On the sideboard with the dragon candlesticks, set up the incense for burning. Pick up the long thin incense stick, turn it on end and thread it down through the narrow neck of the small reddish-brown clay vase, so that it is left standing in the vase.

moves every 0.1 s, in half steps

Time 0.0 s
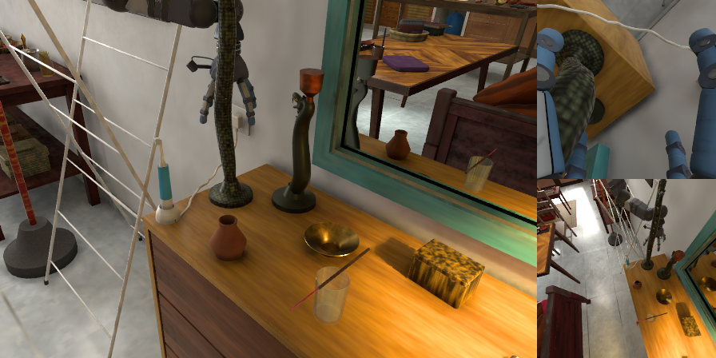C530 R476598507500600500570500571150t500414647i586500647m500586647r414500647e414526502

hold
R498504505502498499500
R495510515504496500500
R490518528507492501500
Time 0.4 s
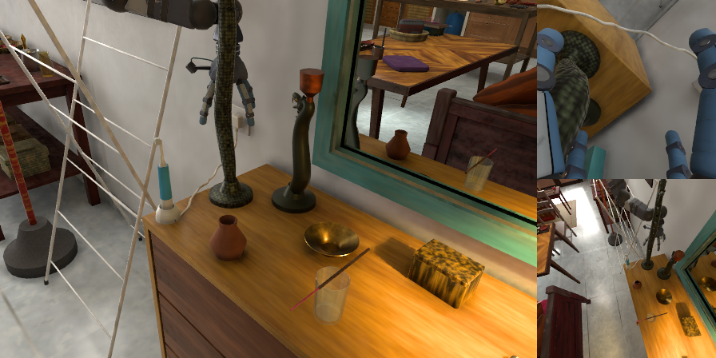C530 R475599509500600502569499572150t500414647i586500647m500586647r414500647e414527502

R486522538510490502500
R477528544512488504500
R473530546514488503500
R464532543516488506500
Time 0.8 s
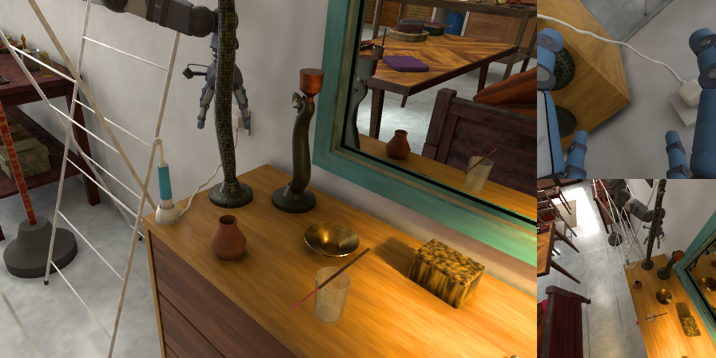C530 R470605519497599511562494578150t500414647i586500647m500586647r414500647e413527504

R453532537516490508500
R446532527515494511500
R436536518514496514500
R435534505513500516500
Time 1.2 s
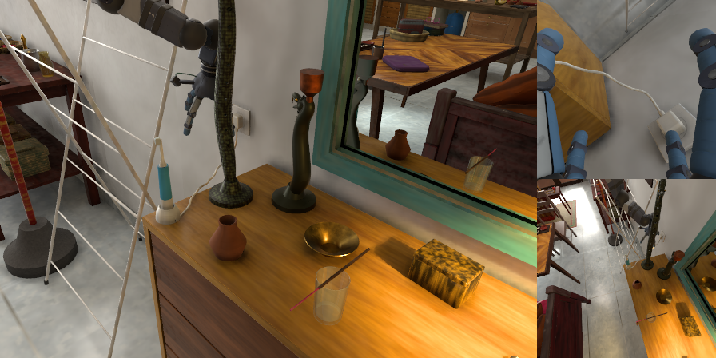C530 R457612524488597521560490580150t500414647i586500647m500586647r414500647e411528503

R431532490511504517500
R430528473510506520500
R424524462508510520500
R428518452507514521500
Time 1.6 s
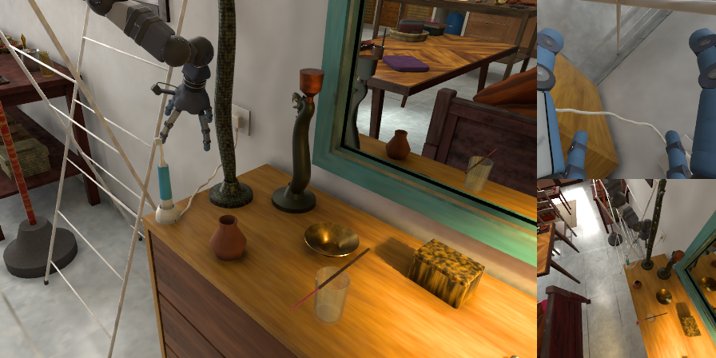C530 R442618518476593529566493575150t500414647i586500647m500586647r414500647e407529499

R425518444505516522500
R430512436503518523500
R427508433503520523500
R429502428502522521500
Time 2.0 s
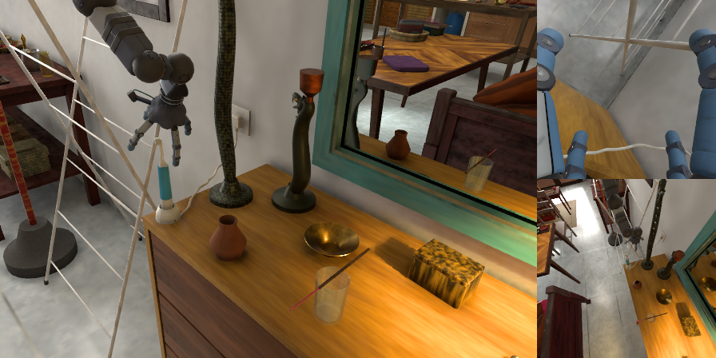C530 R428620507467588535575501566150t500414647i586500647m500586647r414500647e403529492

R426496425500524522500
R432490420498526520500
R442484413495528519500
R450480406494526516500
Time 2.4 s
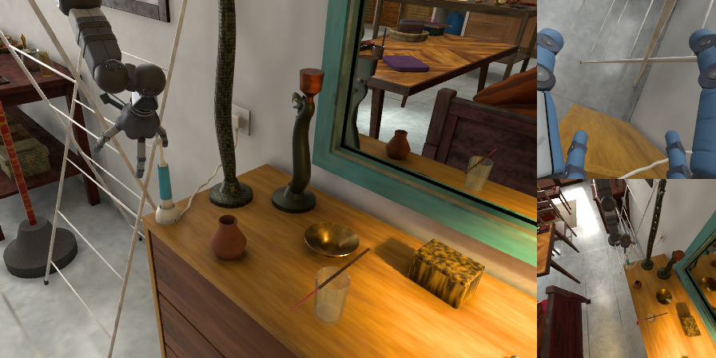C530 R414618490463583542585512551150t500414647i586500647m500586647r414500647e398529484

R453474398491526515500
R459468396490524513500
R470464397488522512500
R484460398484520509500
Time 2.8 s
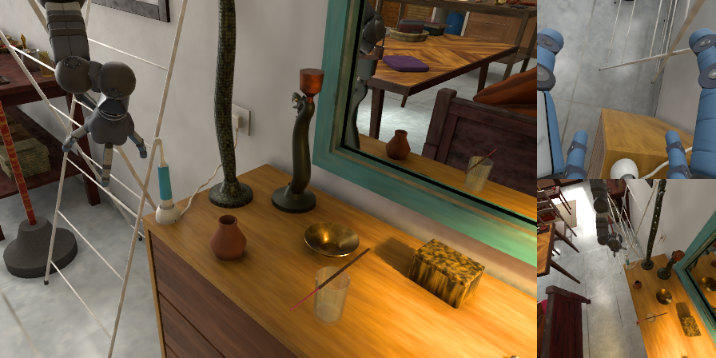C530 R405611466464583543592524531150t500414647i586500647m500586647r414500647e395525472

R492458397483518507500
R503456397483516505500
R513456401482512503500
R527454404481510501500
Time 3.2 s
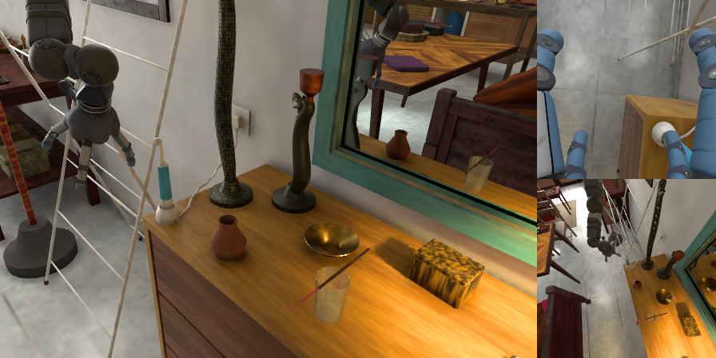C530 R406602445466587536594529517150t500414647i586500647m500586647r414500647e395518460

R537452407482510499500
R546446414481508497500
R553444424481506497500
R560442432481506495500
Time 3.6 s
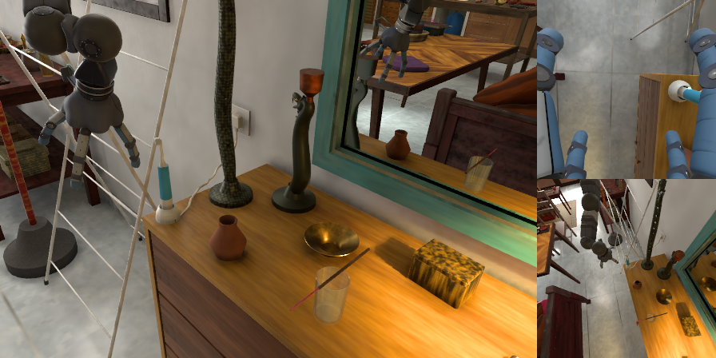C530 R416590427470592526595529507150t500414647i586500647m500586647r414500647e400510451

R562440435482504494500
R565436438482504492500
R569434441482504492500
R570432445484502492500
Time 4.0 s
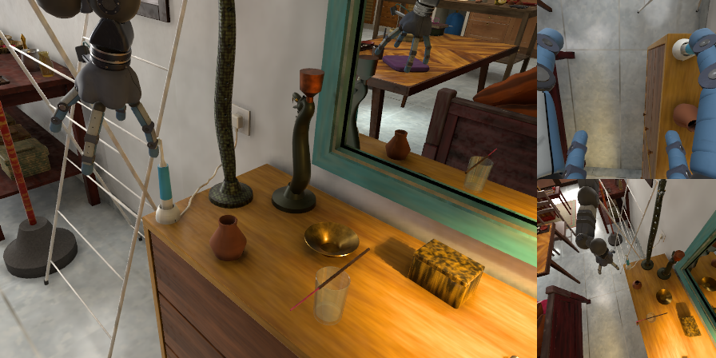C530 R429578415475596515597525502150t500414647i586500647m500586647r414500647e407500445

R571430447484502492500
R571428451484502492500
R571428457484504492500
R559436465485504491500
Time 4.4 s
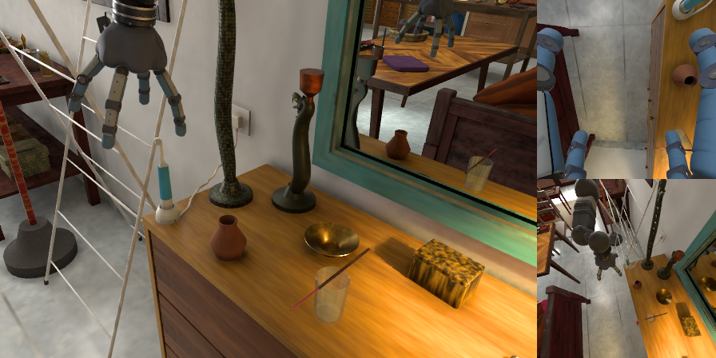C530 R446561403481598503598519496150t500414647i586500647m500586647r414500647e415490442

R541452474491502493500
R522472484494502496500
R508488494
hold
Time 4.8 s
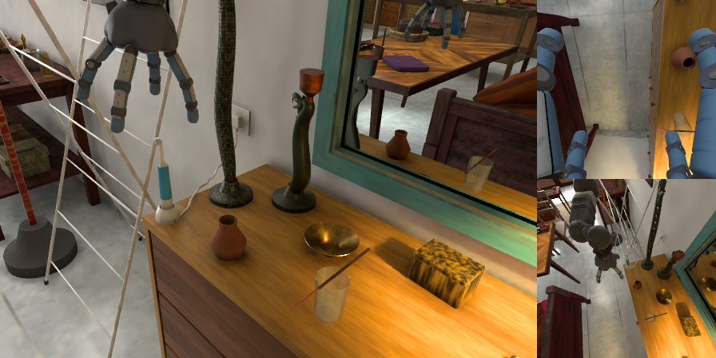C530 R450556401484599499599516494150t500414647i586500647m500586647r414500647e418485441

hold
hold
B505499500
B517498500
B532495500
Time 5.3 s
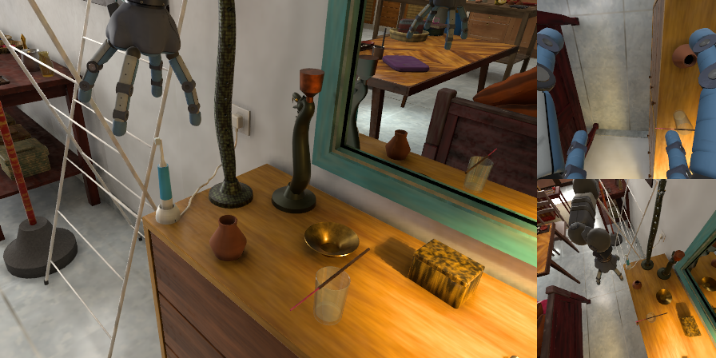C530 R453556397484599499599516495150t500414647i586500647m500586647r414500647e419485439

B546493499
B554492499
B555492499
B551493500
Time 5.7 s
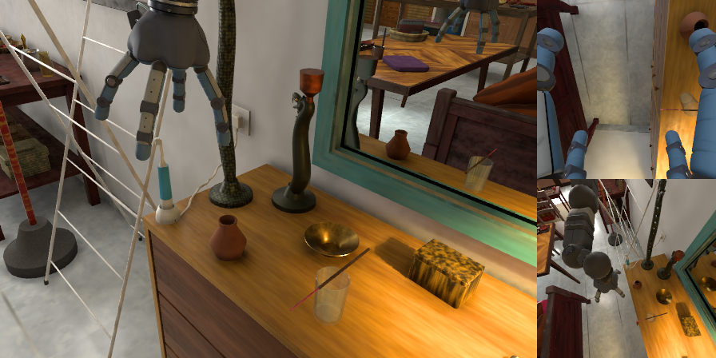C530 R466556379484599499599516494150t500414647i586500647m500586647r414500647e432485421

B541494500
B526496500
hold
hold
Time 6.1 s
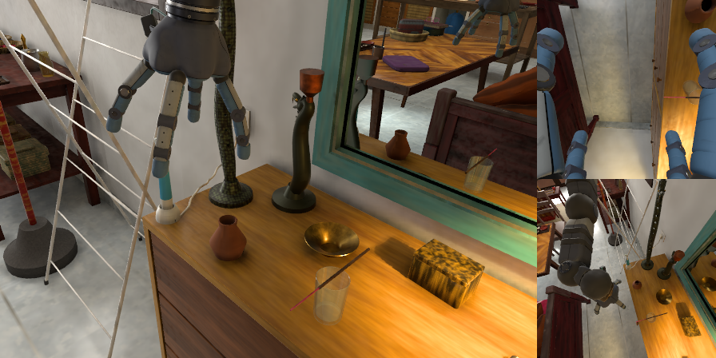C530 R472556371484599499599516494150t500414647i586500647m500586647r414500647e440485411

hold
R500502500
R502510499e500510500
R501520497e500522500
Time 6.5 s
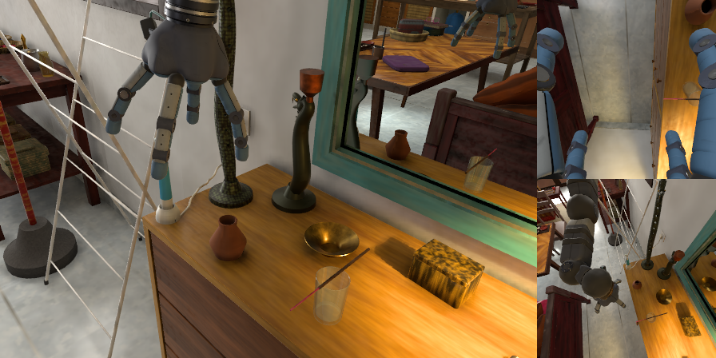C530 R471558372484599499599516494150t500414647i586500647m500586647r414500647e439486412

R501530497e502532499
R502538499e500540500
R502548499e500550504
R502554499e499560509
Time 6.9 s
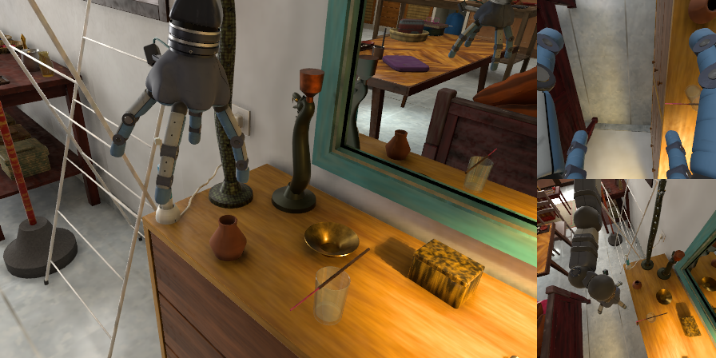C530 R472565371484599499599516494150t500414647i586500647m500586647r414500647e439495412

R500552500e499558507
R500546500e500548504
R499540498e500540500
R500540500e500540500
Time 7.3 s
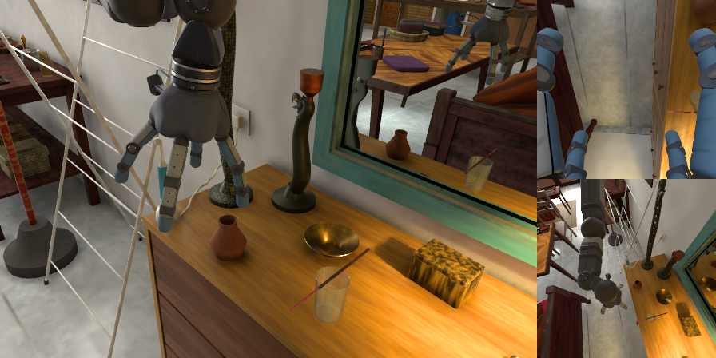C530 R472577371484599499599516494150t500414647i586500647m500586647r414500647e439505413

R502538499e502538499
R500542500e500542500
R500544500e501544502
R500542500e500542500
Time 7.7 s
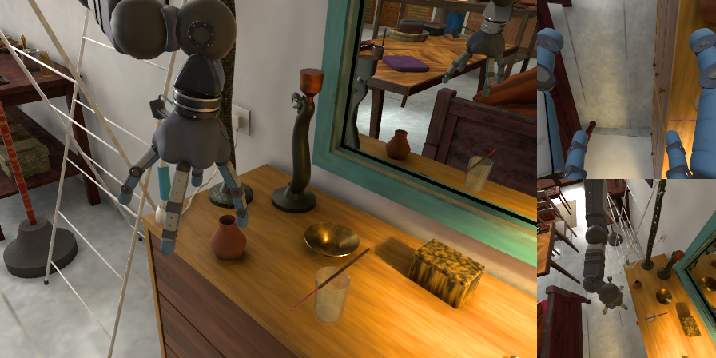C530 R472586371484599499599516494150t500414647i586500647m500586647r414500647e439514413

R502542499e500542500
R500544500e500544500
R498542501e499540498
R500540500e499538498
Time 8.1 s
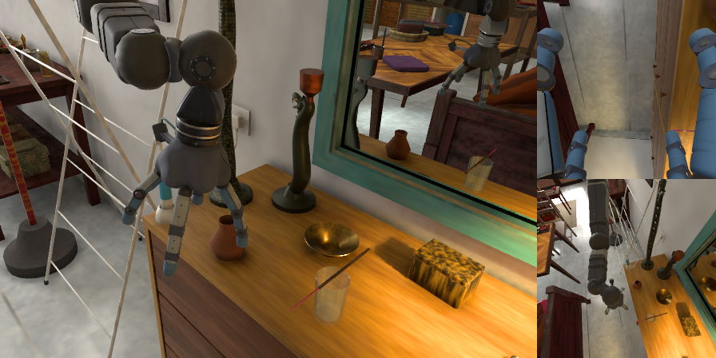C530 R472594371484599499599516494150t500414647i586500647m500586647r414500647e439523413

R502542499e501544502
R500542500e500540500
R500542500e500542500
R499542498e500542500
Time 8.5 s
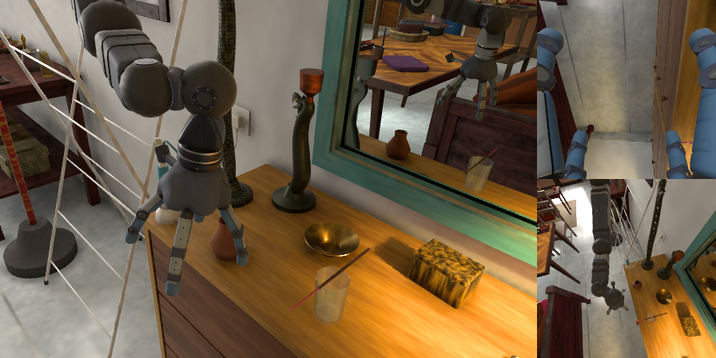C530 R472604371484599499599516494150t500414647i586500647m500586647r414500647e439532413

R501542502e500542500
R500540500e500540500
R500538500e500538500
R500534500e500530496
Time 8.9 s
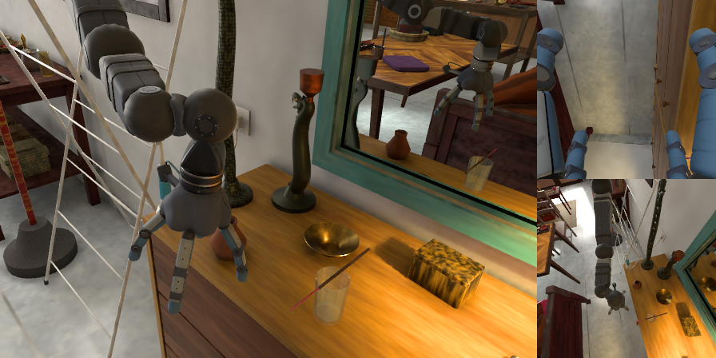C530 R472612371484599499599516494150t500414647i586500647m500586647r414500647e439541413

R500524500e502518490
R501512497
hold
hold
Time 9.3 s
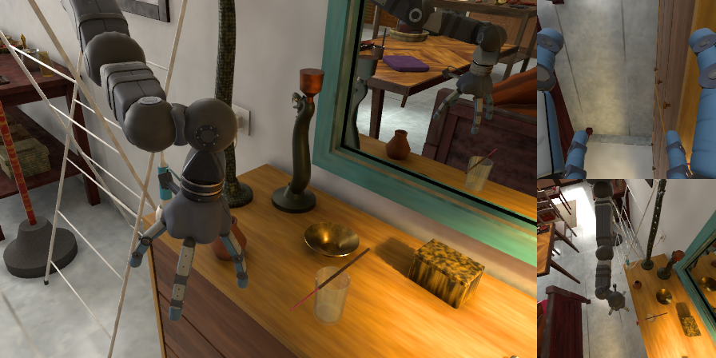C530 R472614371484599499599516494150t500414647i586500647m500586647r414500647e439543412

R499502503
hold
R500500500
Ri502500499r498500499
Ri510500496r490500496
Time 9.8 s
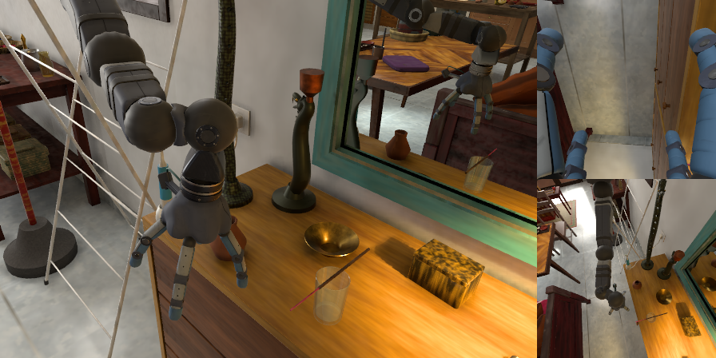C530 R472614371484599499599516494150t500414647i586500647m500586647r414500647e439543412

Ri517500491r483500491
Ri515500492r485500492
Ri516500490r484500490
Ri515500489r485500489
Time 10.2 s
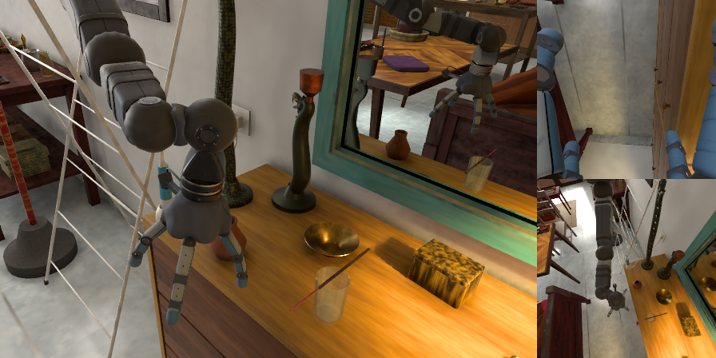C530 R472614371484599499599516494150t500414647i604500638m500586647r396500638e439543412

hold
hold
Ri504500497r496500497
R509498501499502498500t500503500i503500497m500497500r497500497
R523494503497504493500t500507500i502500498m500493500r498500498
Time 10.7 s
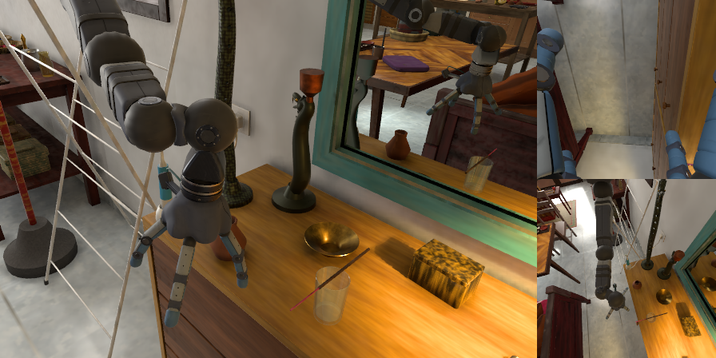C530 R472614371484599499599516494150t500415647i614500630m500585647r386500630e439543412

R545492503495506487500t500510500m500491500
R561492501493508483500t500510500m500490500
R571494503492510482500t500509500m500490500
R571494505492510480500t500507500m500489500
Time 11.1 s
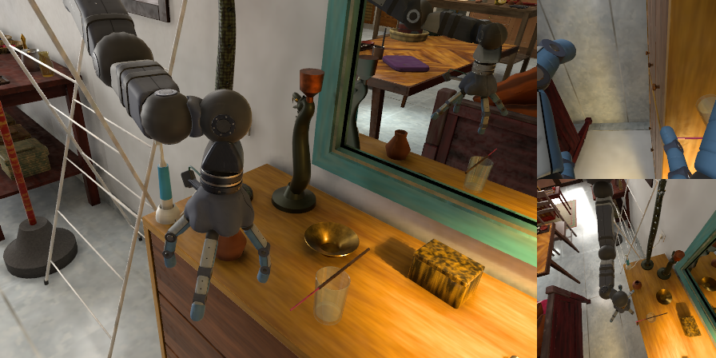C530 R484612372495600495599504488129t500428647i614500629m500573647r385500629e442544415

R572492507492510480500t500505500m500489500
R573488509492510480500t500505500m500489500
R573488509492510480500t500506500m500489500
R569492510494510481500t500507500m500489500
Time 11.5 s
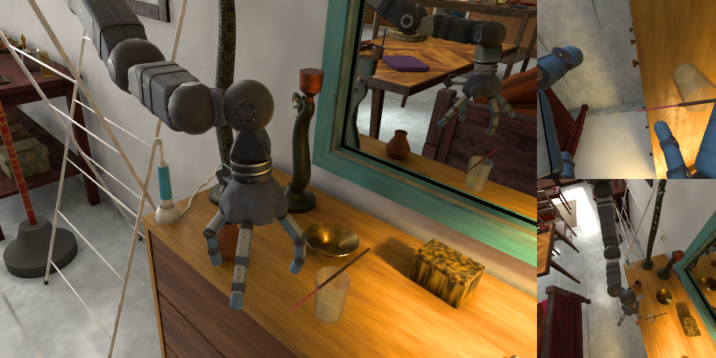C530 R498610373507599490598491481111t500434647i614500629m500561647r385500629e446548419

R569494515494512481500t500508500m500489500
R570490517494512481500t500508500m500489500
R568490517494512481500t500508500m500488500
R565492516494512481500t500508500m500488500
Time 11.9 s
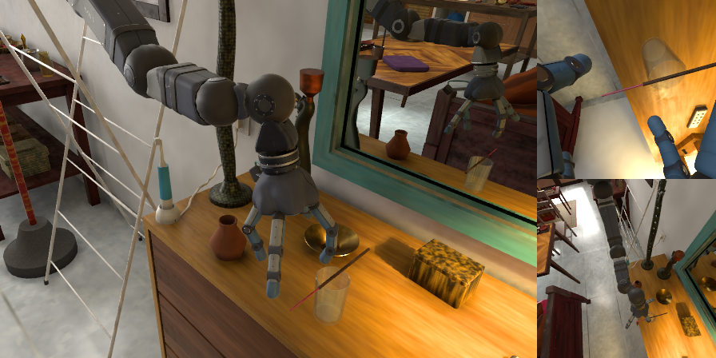C530 R515608376521597484593475472086t500445647i614500629m500546647r385500629e451551426

R565492521494512481500t500507500m500488500
R564490523494512481500t500508500m500488500
R559490527496514480500t500510500m500488500
R555492533496514480500t500511500m500488500
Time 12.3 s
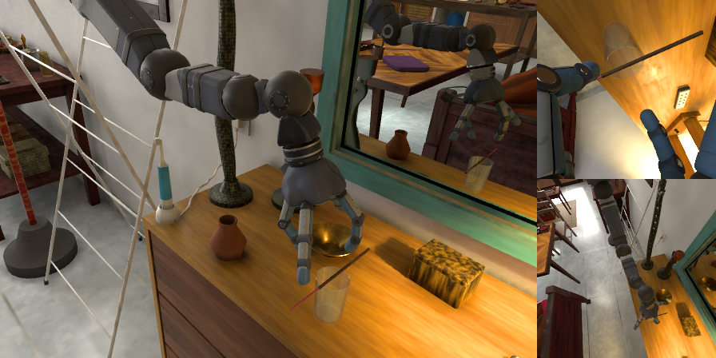C530 R528607380531593480587463466065t500453647i614500629m500534647r385500629e455554433

R552496537497516482500t500511499m500488499
R547500541497518482500t500511499m500493499
R543504541495518483500t500511500m500494500
R535512544496520484500t500511500m500495500
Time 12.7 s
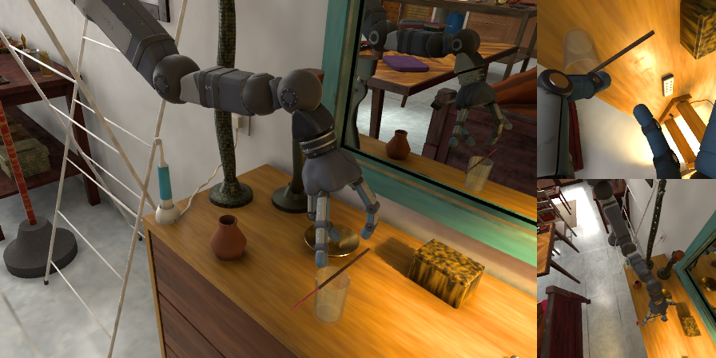C530 R540606389541587472575450456037t500469646i614500629m500522647r385500629e458559443

R527518545495522487500t500511500
R517526541493522488500t500506500m500498499
R504534535490522491500t500508496i498500502m500486493r502500502
R493536529487522495500t500501500i501500500m500499500r500501500
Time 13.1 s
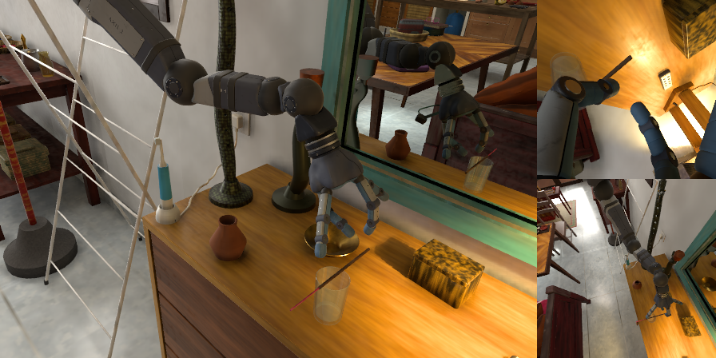C530 R543611398544581462562442447020t500480646i614500629m500516645r386500629e459564454

R490530522488520496500t500503501r500500499
R488522514491514499500t500506498i499500501m500493497r502500501
R492512506494508500500t500499500i500500499m500503501r499500499
R497506503t500500501m500501500
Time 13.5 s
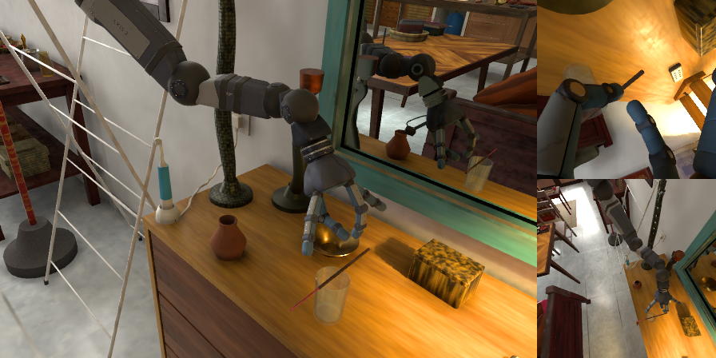C530 R541615401540578452555437445010t500484644i613500630m500511644r387500630e459566460

R498502501t500498502m500507503
Ri502500498
R500500500i502500498
R506506498
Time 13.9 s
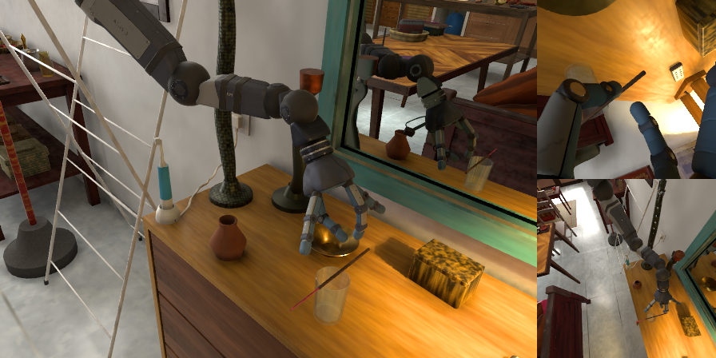C530 R541616401540578452555437445019t500482646i611500633m500517646r385500629e459566461

R517516493
R523524488i502500498
R524528486i505500496
R519524488499500498500
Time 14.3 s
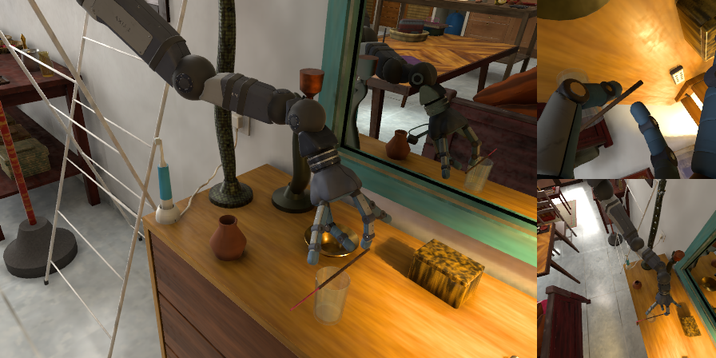C530 R544620399540578451555437445019t500482646i609500634m500517647r385500629e463561458

R513518490
R506512493
Ri502500498
R502502499
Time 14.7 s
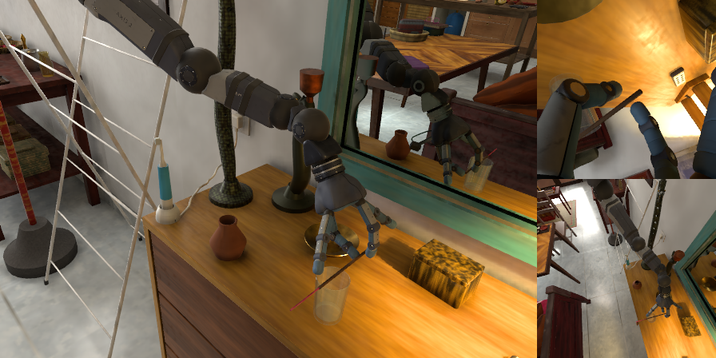C530 R547623397540577451555437445019t500482646i613500630m500517647r385500629e465558456

hold
Ri502500498
Ri503500497
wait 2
R498498501
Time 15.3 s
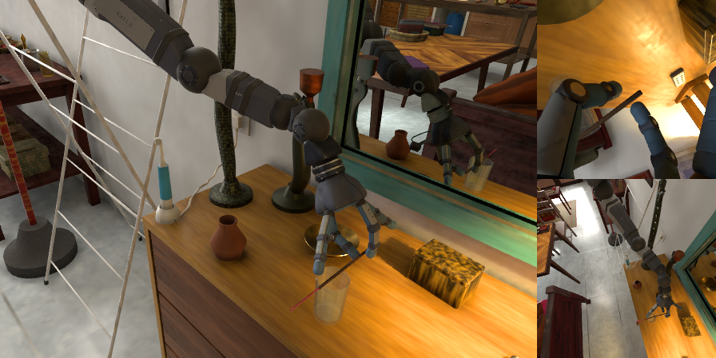C530 R547623397540577451555437445019t500482646i613500631m500517647r385500629e465558456

R498496501
R500498500
hold
hold
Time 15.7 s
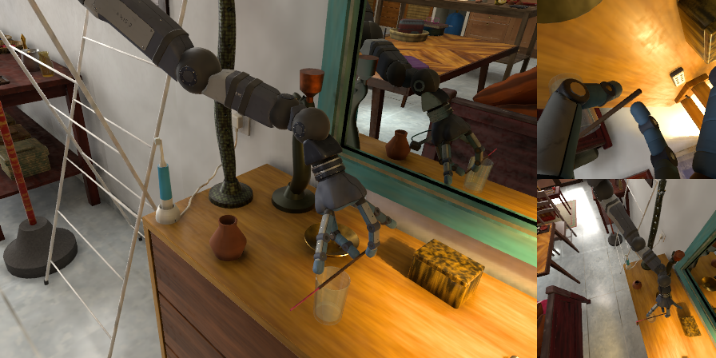C530 R547623397540577451555437445019t500482646i613500631m500517647r385500629e465558456

hold
R500502500
R499502498
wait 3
Rt500502500i502500498m500498500
Rt500505500m500495500
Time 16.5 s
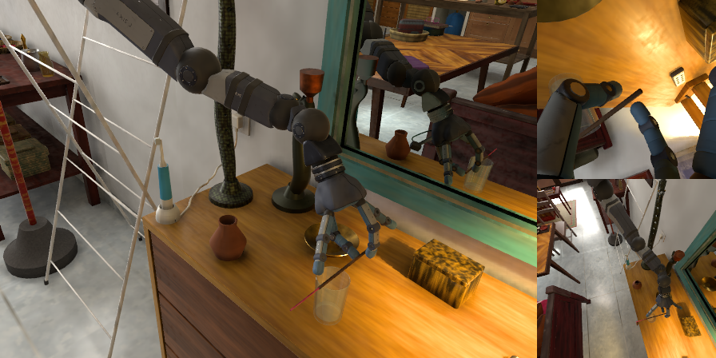C530 R547623397540577451555437445019t500483646i612500631m500517647r385500629e465558456

hold
Rt500505500m500495500
Rt500505500m500495500
Rt500505500m500495500
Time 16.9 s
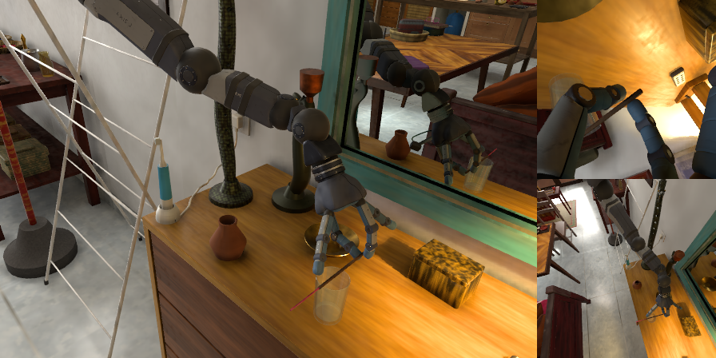C530 R547623397540577451555437445008t500488647i612500632m500512647r385500629e465558456

Rt500505500m500494500
Rt500501500m500498499
Rt500501498i502500499m500496497r502500502
Rt500501498i501500499r504500503
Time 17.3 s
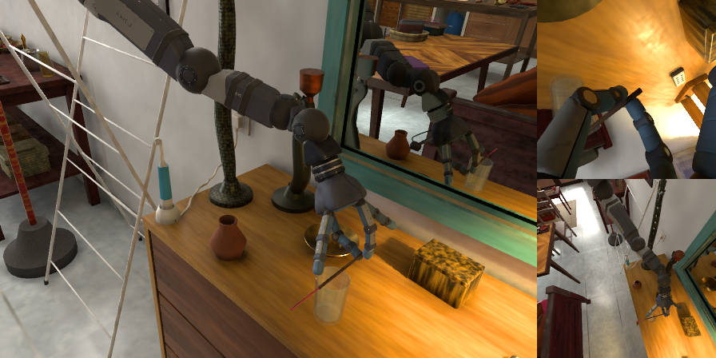C530 R547623397540577451555437445003t500491647i612500631m500510647r386500629e465558456

Rm500497498r504500504
Ri498500502m500498499r504500503
hold
R500498500
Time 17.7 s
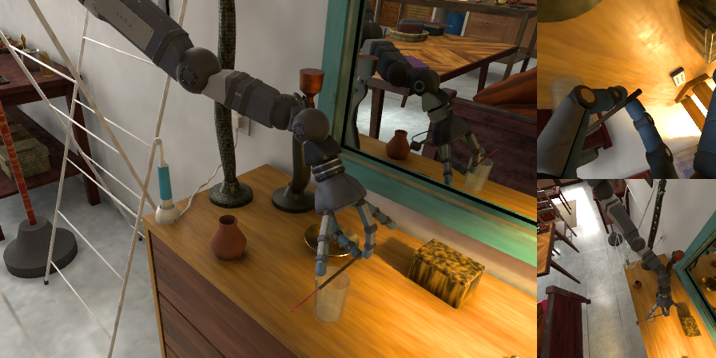C530 R547623397540577451555437445003t500490646i612500631m500509646r390500633e465558456

R498480505502502495500i499500500
R494460511504504488500
R485444521507508475500
R477430529510510468500
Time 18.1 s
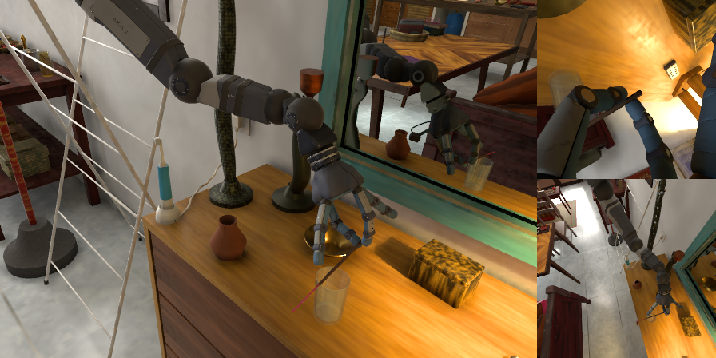C530 R546615399546575452547434442003t500490646i607500636m500509646r391500633e459566459

R473434533510510468500
R478446531508508473500
R488466522506506482500
R496484510
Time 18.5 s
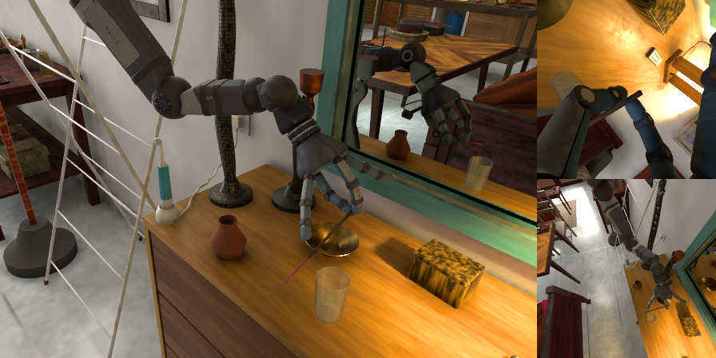C530 R541604405557568454530430435003t500490646i606500636m500509646r391500633e449575463

hold
hold
hold
hold
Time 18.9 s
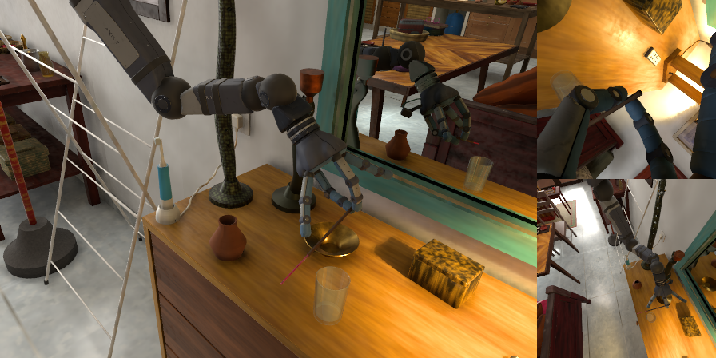C530 R541603406557568454530430435003t500490646i606500636m500509646r391500633e449575463

hold
R501500497
hold
hold
hold
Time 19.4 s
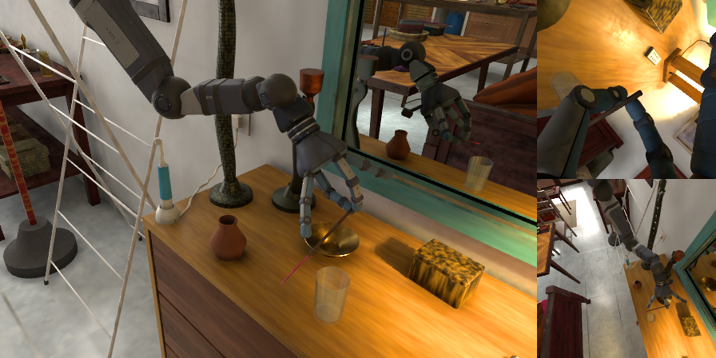C530 R541603405557568454530430435003t500490646i606500636m500509646r391500633e449575463

R497500503 B500499500
B499492500
B495479500
B491465501
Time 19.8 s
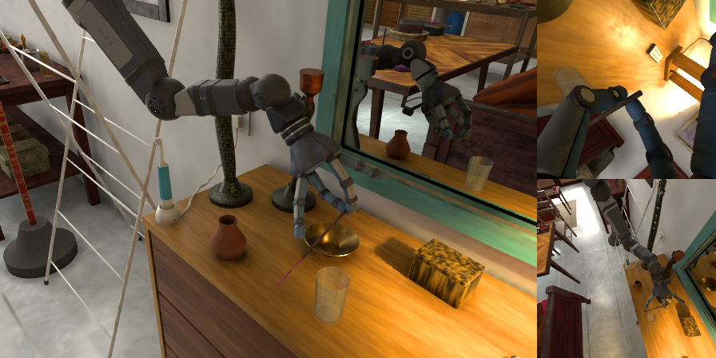C530 R538603404557567454530430435003t500490646i606500636m500509646r391500633e446575461

B488453501
B486446501
B485442501
B486443501
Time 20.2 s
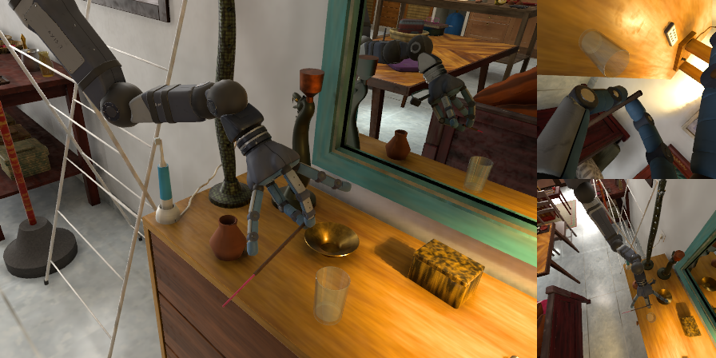C530 R516603391557568454530430435003t500490646i606500636m500509646r391500633e426575450

B487449501
B490458501
B493471501
B496486501
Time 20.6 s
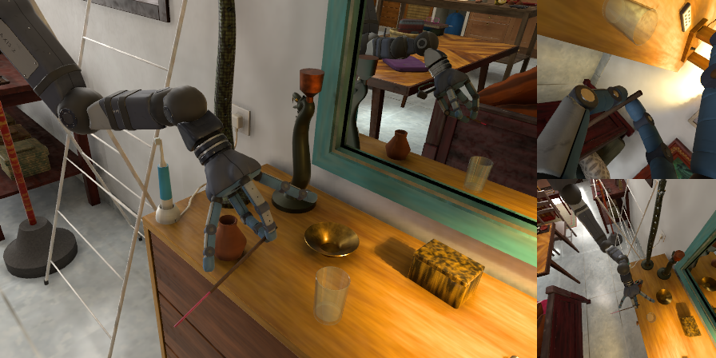C530 R502603382558568454530430435003t500490646i606500636m500509646r391500633e410575440

hold
hold
hold
hold
hold
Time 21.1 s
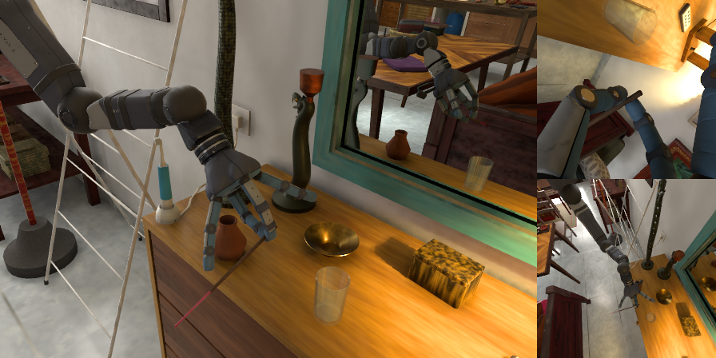C530 R502603383558568454530430435003t500490646i606500636m500509646r391500633e410575440

R490484513504504490500
R479466528509508479500
R465448547514510466500
R461432562520510455500
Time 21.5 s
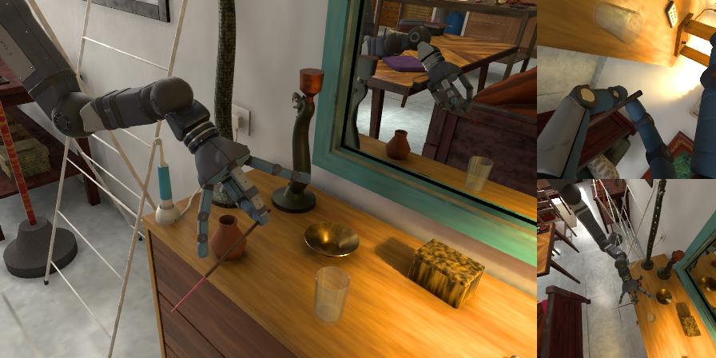C530 R498596388565561455517431430003t500490646i606500636m500509646r391500633e403580443

R453426569526508448500
R449426571530506447500
R449436571532504446500
R454448573534502447500
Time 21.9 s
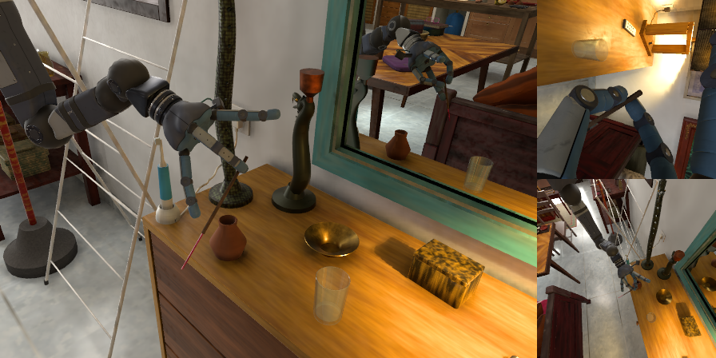C530 R488581403582542462489446416003t500490646i606500636m500509646r391500633e384589448

R457458570537498448500
R461466564539496447500
R464478560539492449500
R468488554539488453500
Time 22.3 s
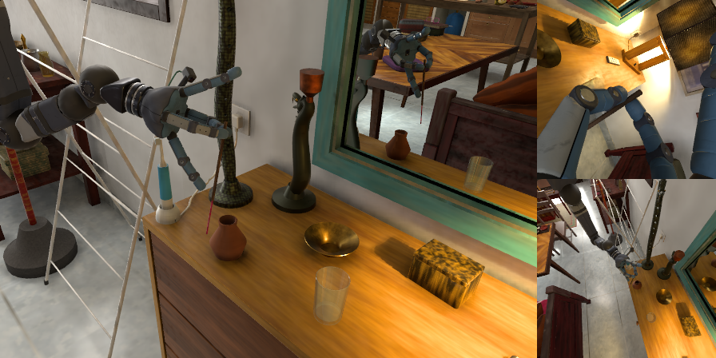C530 R481573415593522470476474407003t500490646i606500636m500509646r391500633e365592453

R476494540532488463500
R485500526523490473500
R494502511
R499502503504498494500
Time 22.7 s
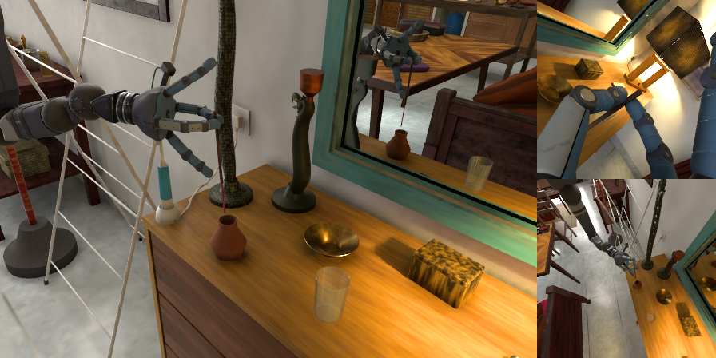C530 R476572423598504480480500402003t500490646i606500636m500509646r391500633e356592457

hold
hold
hold
hold
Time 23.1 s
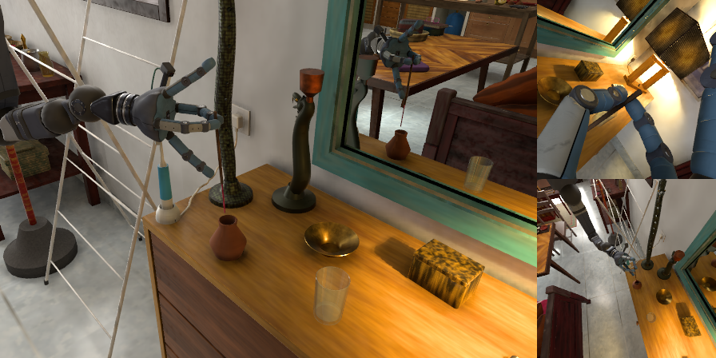C530 R476572423598503480480500402003t500490646i606500636m500509646r391500633e356592457

hold
hold
R501500502
hold
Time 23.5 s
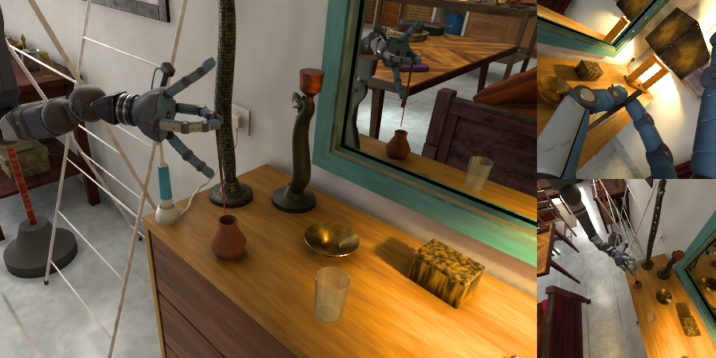C530 R476572423598503480480500402003t500490646i606500636m500509646r391500633e356592457

hold
hold
R500508500
R499518498498500501500
R500526500
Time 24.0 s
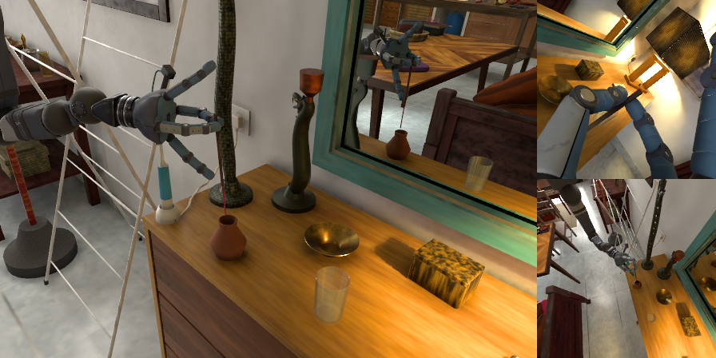C530 R476573423598503480480500402003t500490646i606500636m500509646r391500633e355592457

R498532501
R499542503
R500554500
R499558498
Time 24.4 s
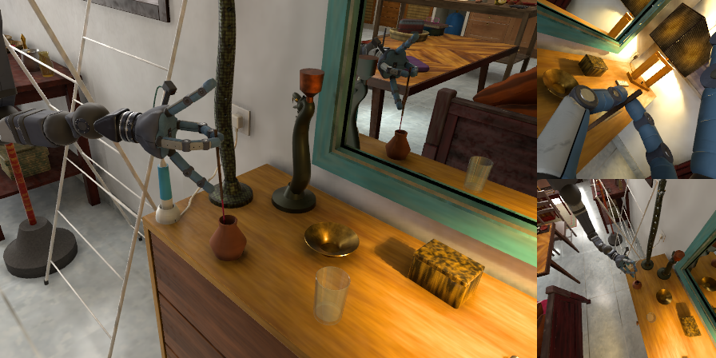C530 R476582423598503480480499402003t500490646i606500636m500509646r391500633e353592458

R497556497
R497550499
R497542499
R497530499
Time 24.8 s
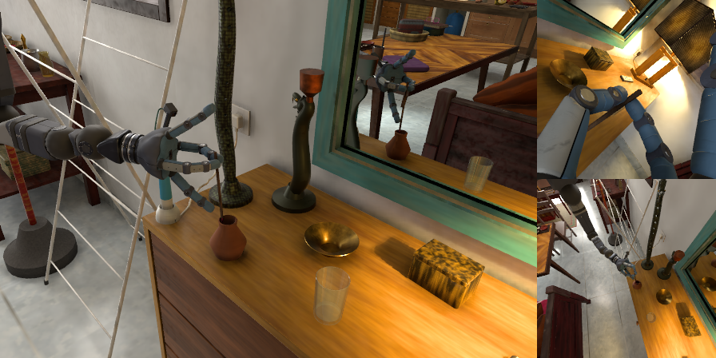C530 R476593423598503480480499402003t500490646i606500636m500509646r391500633e352592459

R498520501
R500510500
hold
hold
hold
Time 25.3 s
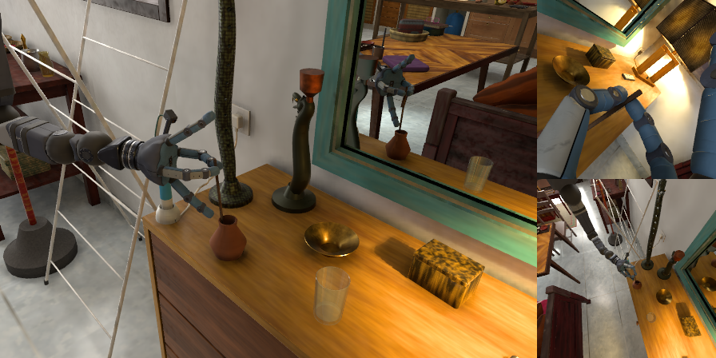C530 R476596423598503480480499402003t500490646i606500636m500509646r391500633e352592459

Ri503500498m500499500
Rt500501500i501500500m500499500
Rt500499500m500501500
hold
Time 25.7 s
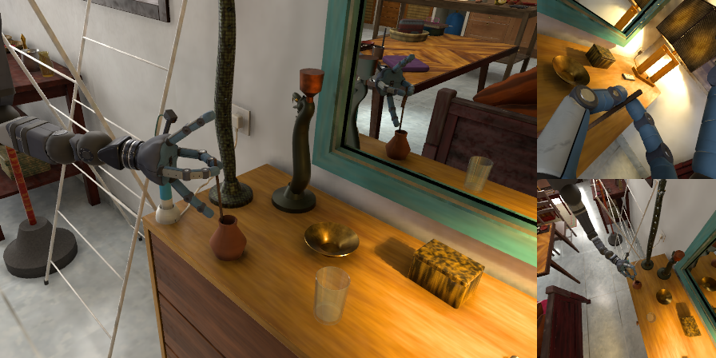C530 R476596423598503480480499402004t500490647i606500636m500510647r391500633e352592459

Rt500498500m500501500
Rt500498500m500502500
Rt500495500i501500500m500505500r499500500
Rt500492500i504500497m500509500r497500498
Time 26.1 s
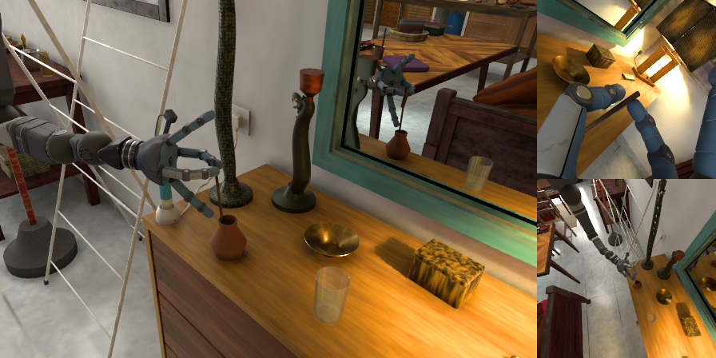C530 R476596423598503480480499402009t500487646i607500635m500512647r390500633e352592459

Rt500490500i505500496m500511500r497500497
Ri505500496r498500498
Ri504500496
Ri503500497r498500498
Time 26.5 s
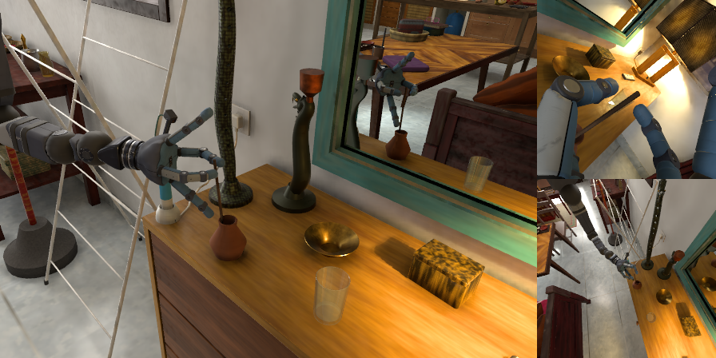C530 R476596423598503480480499402029t500478646i612500632m500522647r390500633e352592459

R496490502i503500497r497500498
R488472503
R474458506r496500496
R457448507r497500497
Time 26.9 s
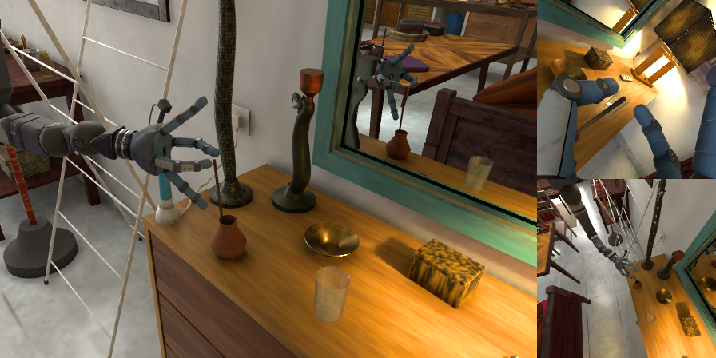C530 R472589424598503480480500402030t500477646i611500632m500523647r388500631e349591460

R442448511
R431456516
R436466518r499500499
R452476514
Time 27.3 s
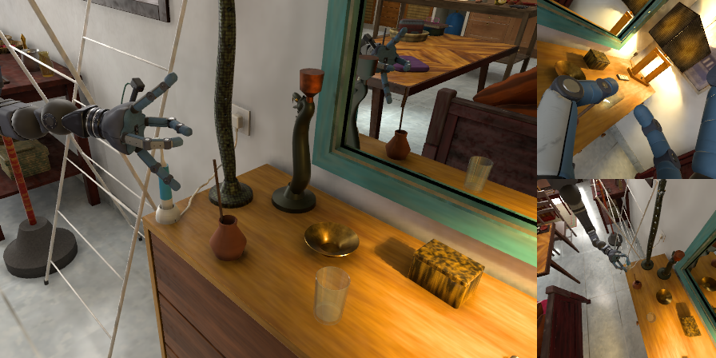C530 R458580427598503480480500402030t500477646i611500632m500523647r386500629e340589468

R471486508
R488494503500500500500
hold
hold
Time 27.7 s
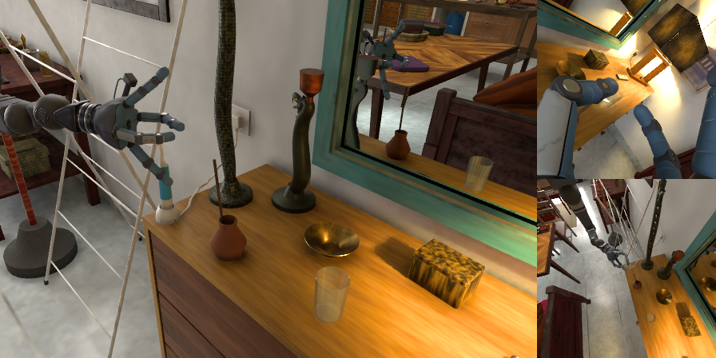C530 R456579427598503480480499402030t500477646i611500632m500523647r386500629e338588471

R500502500
hold
hold
hold
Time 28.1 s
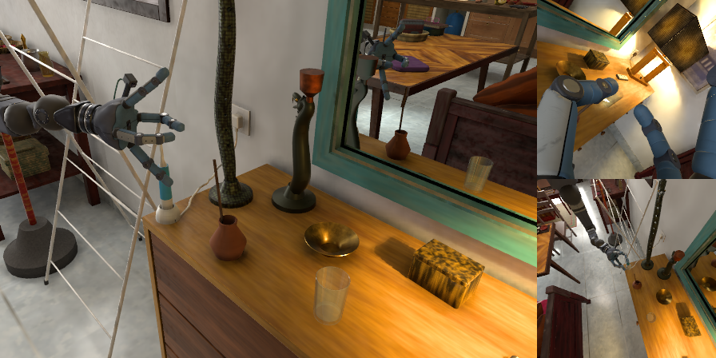C530 R456579427598503480480499402030t500477646i611500632m500523647r386500629e338588472

hold
hold
hold
hold
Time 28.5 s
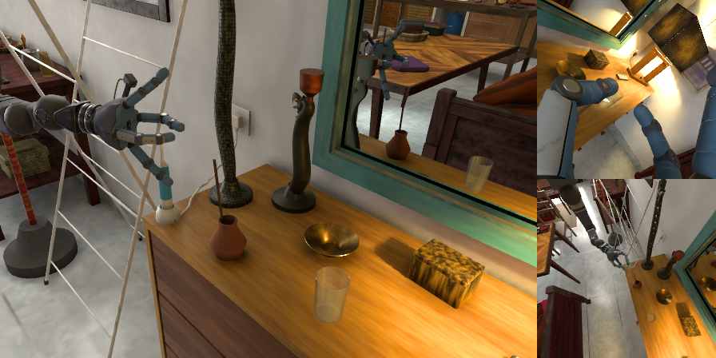C530 R456579427598503480480500402030t500477646i611500632m500523647r386500629e338588471

done
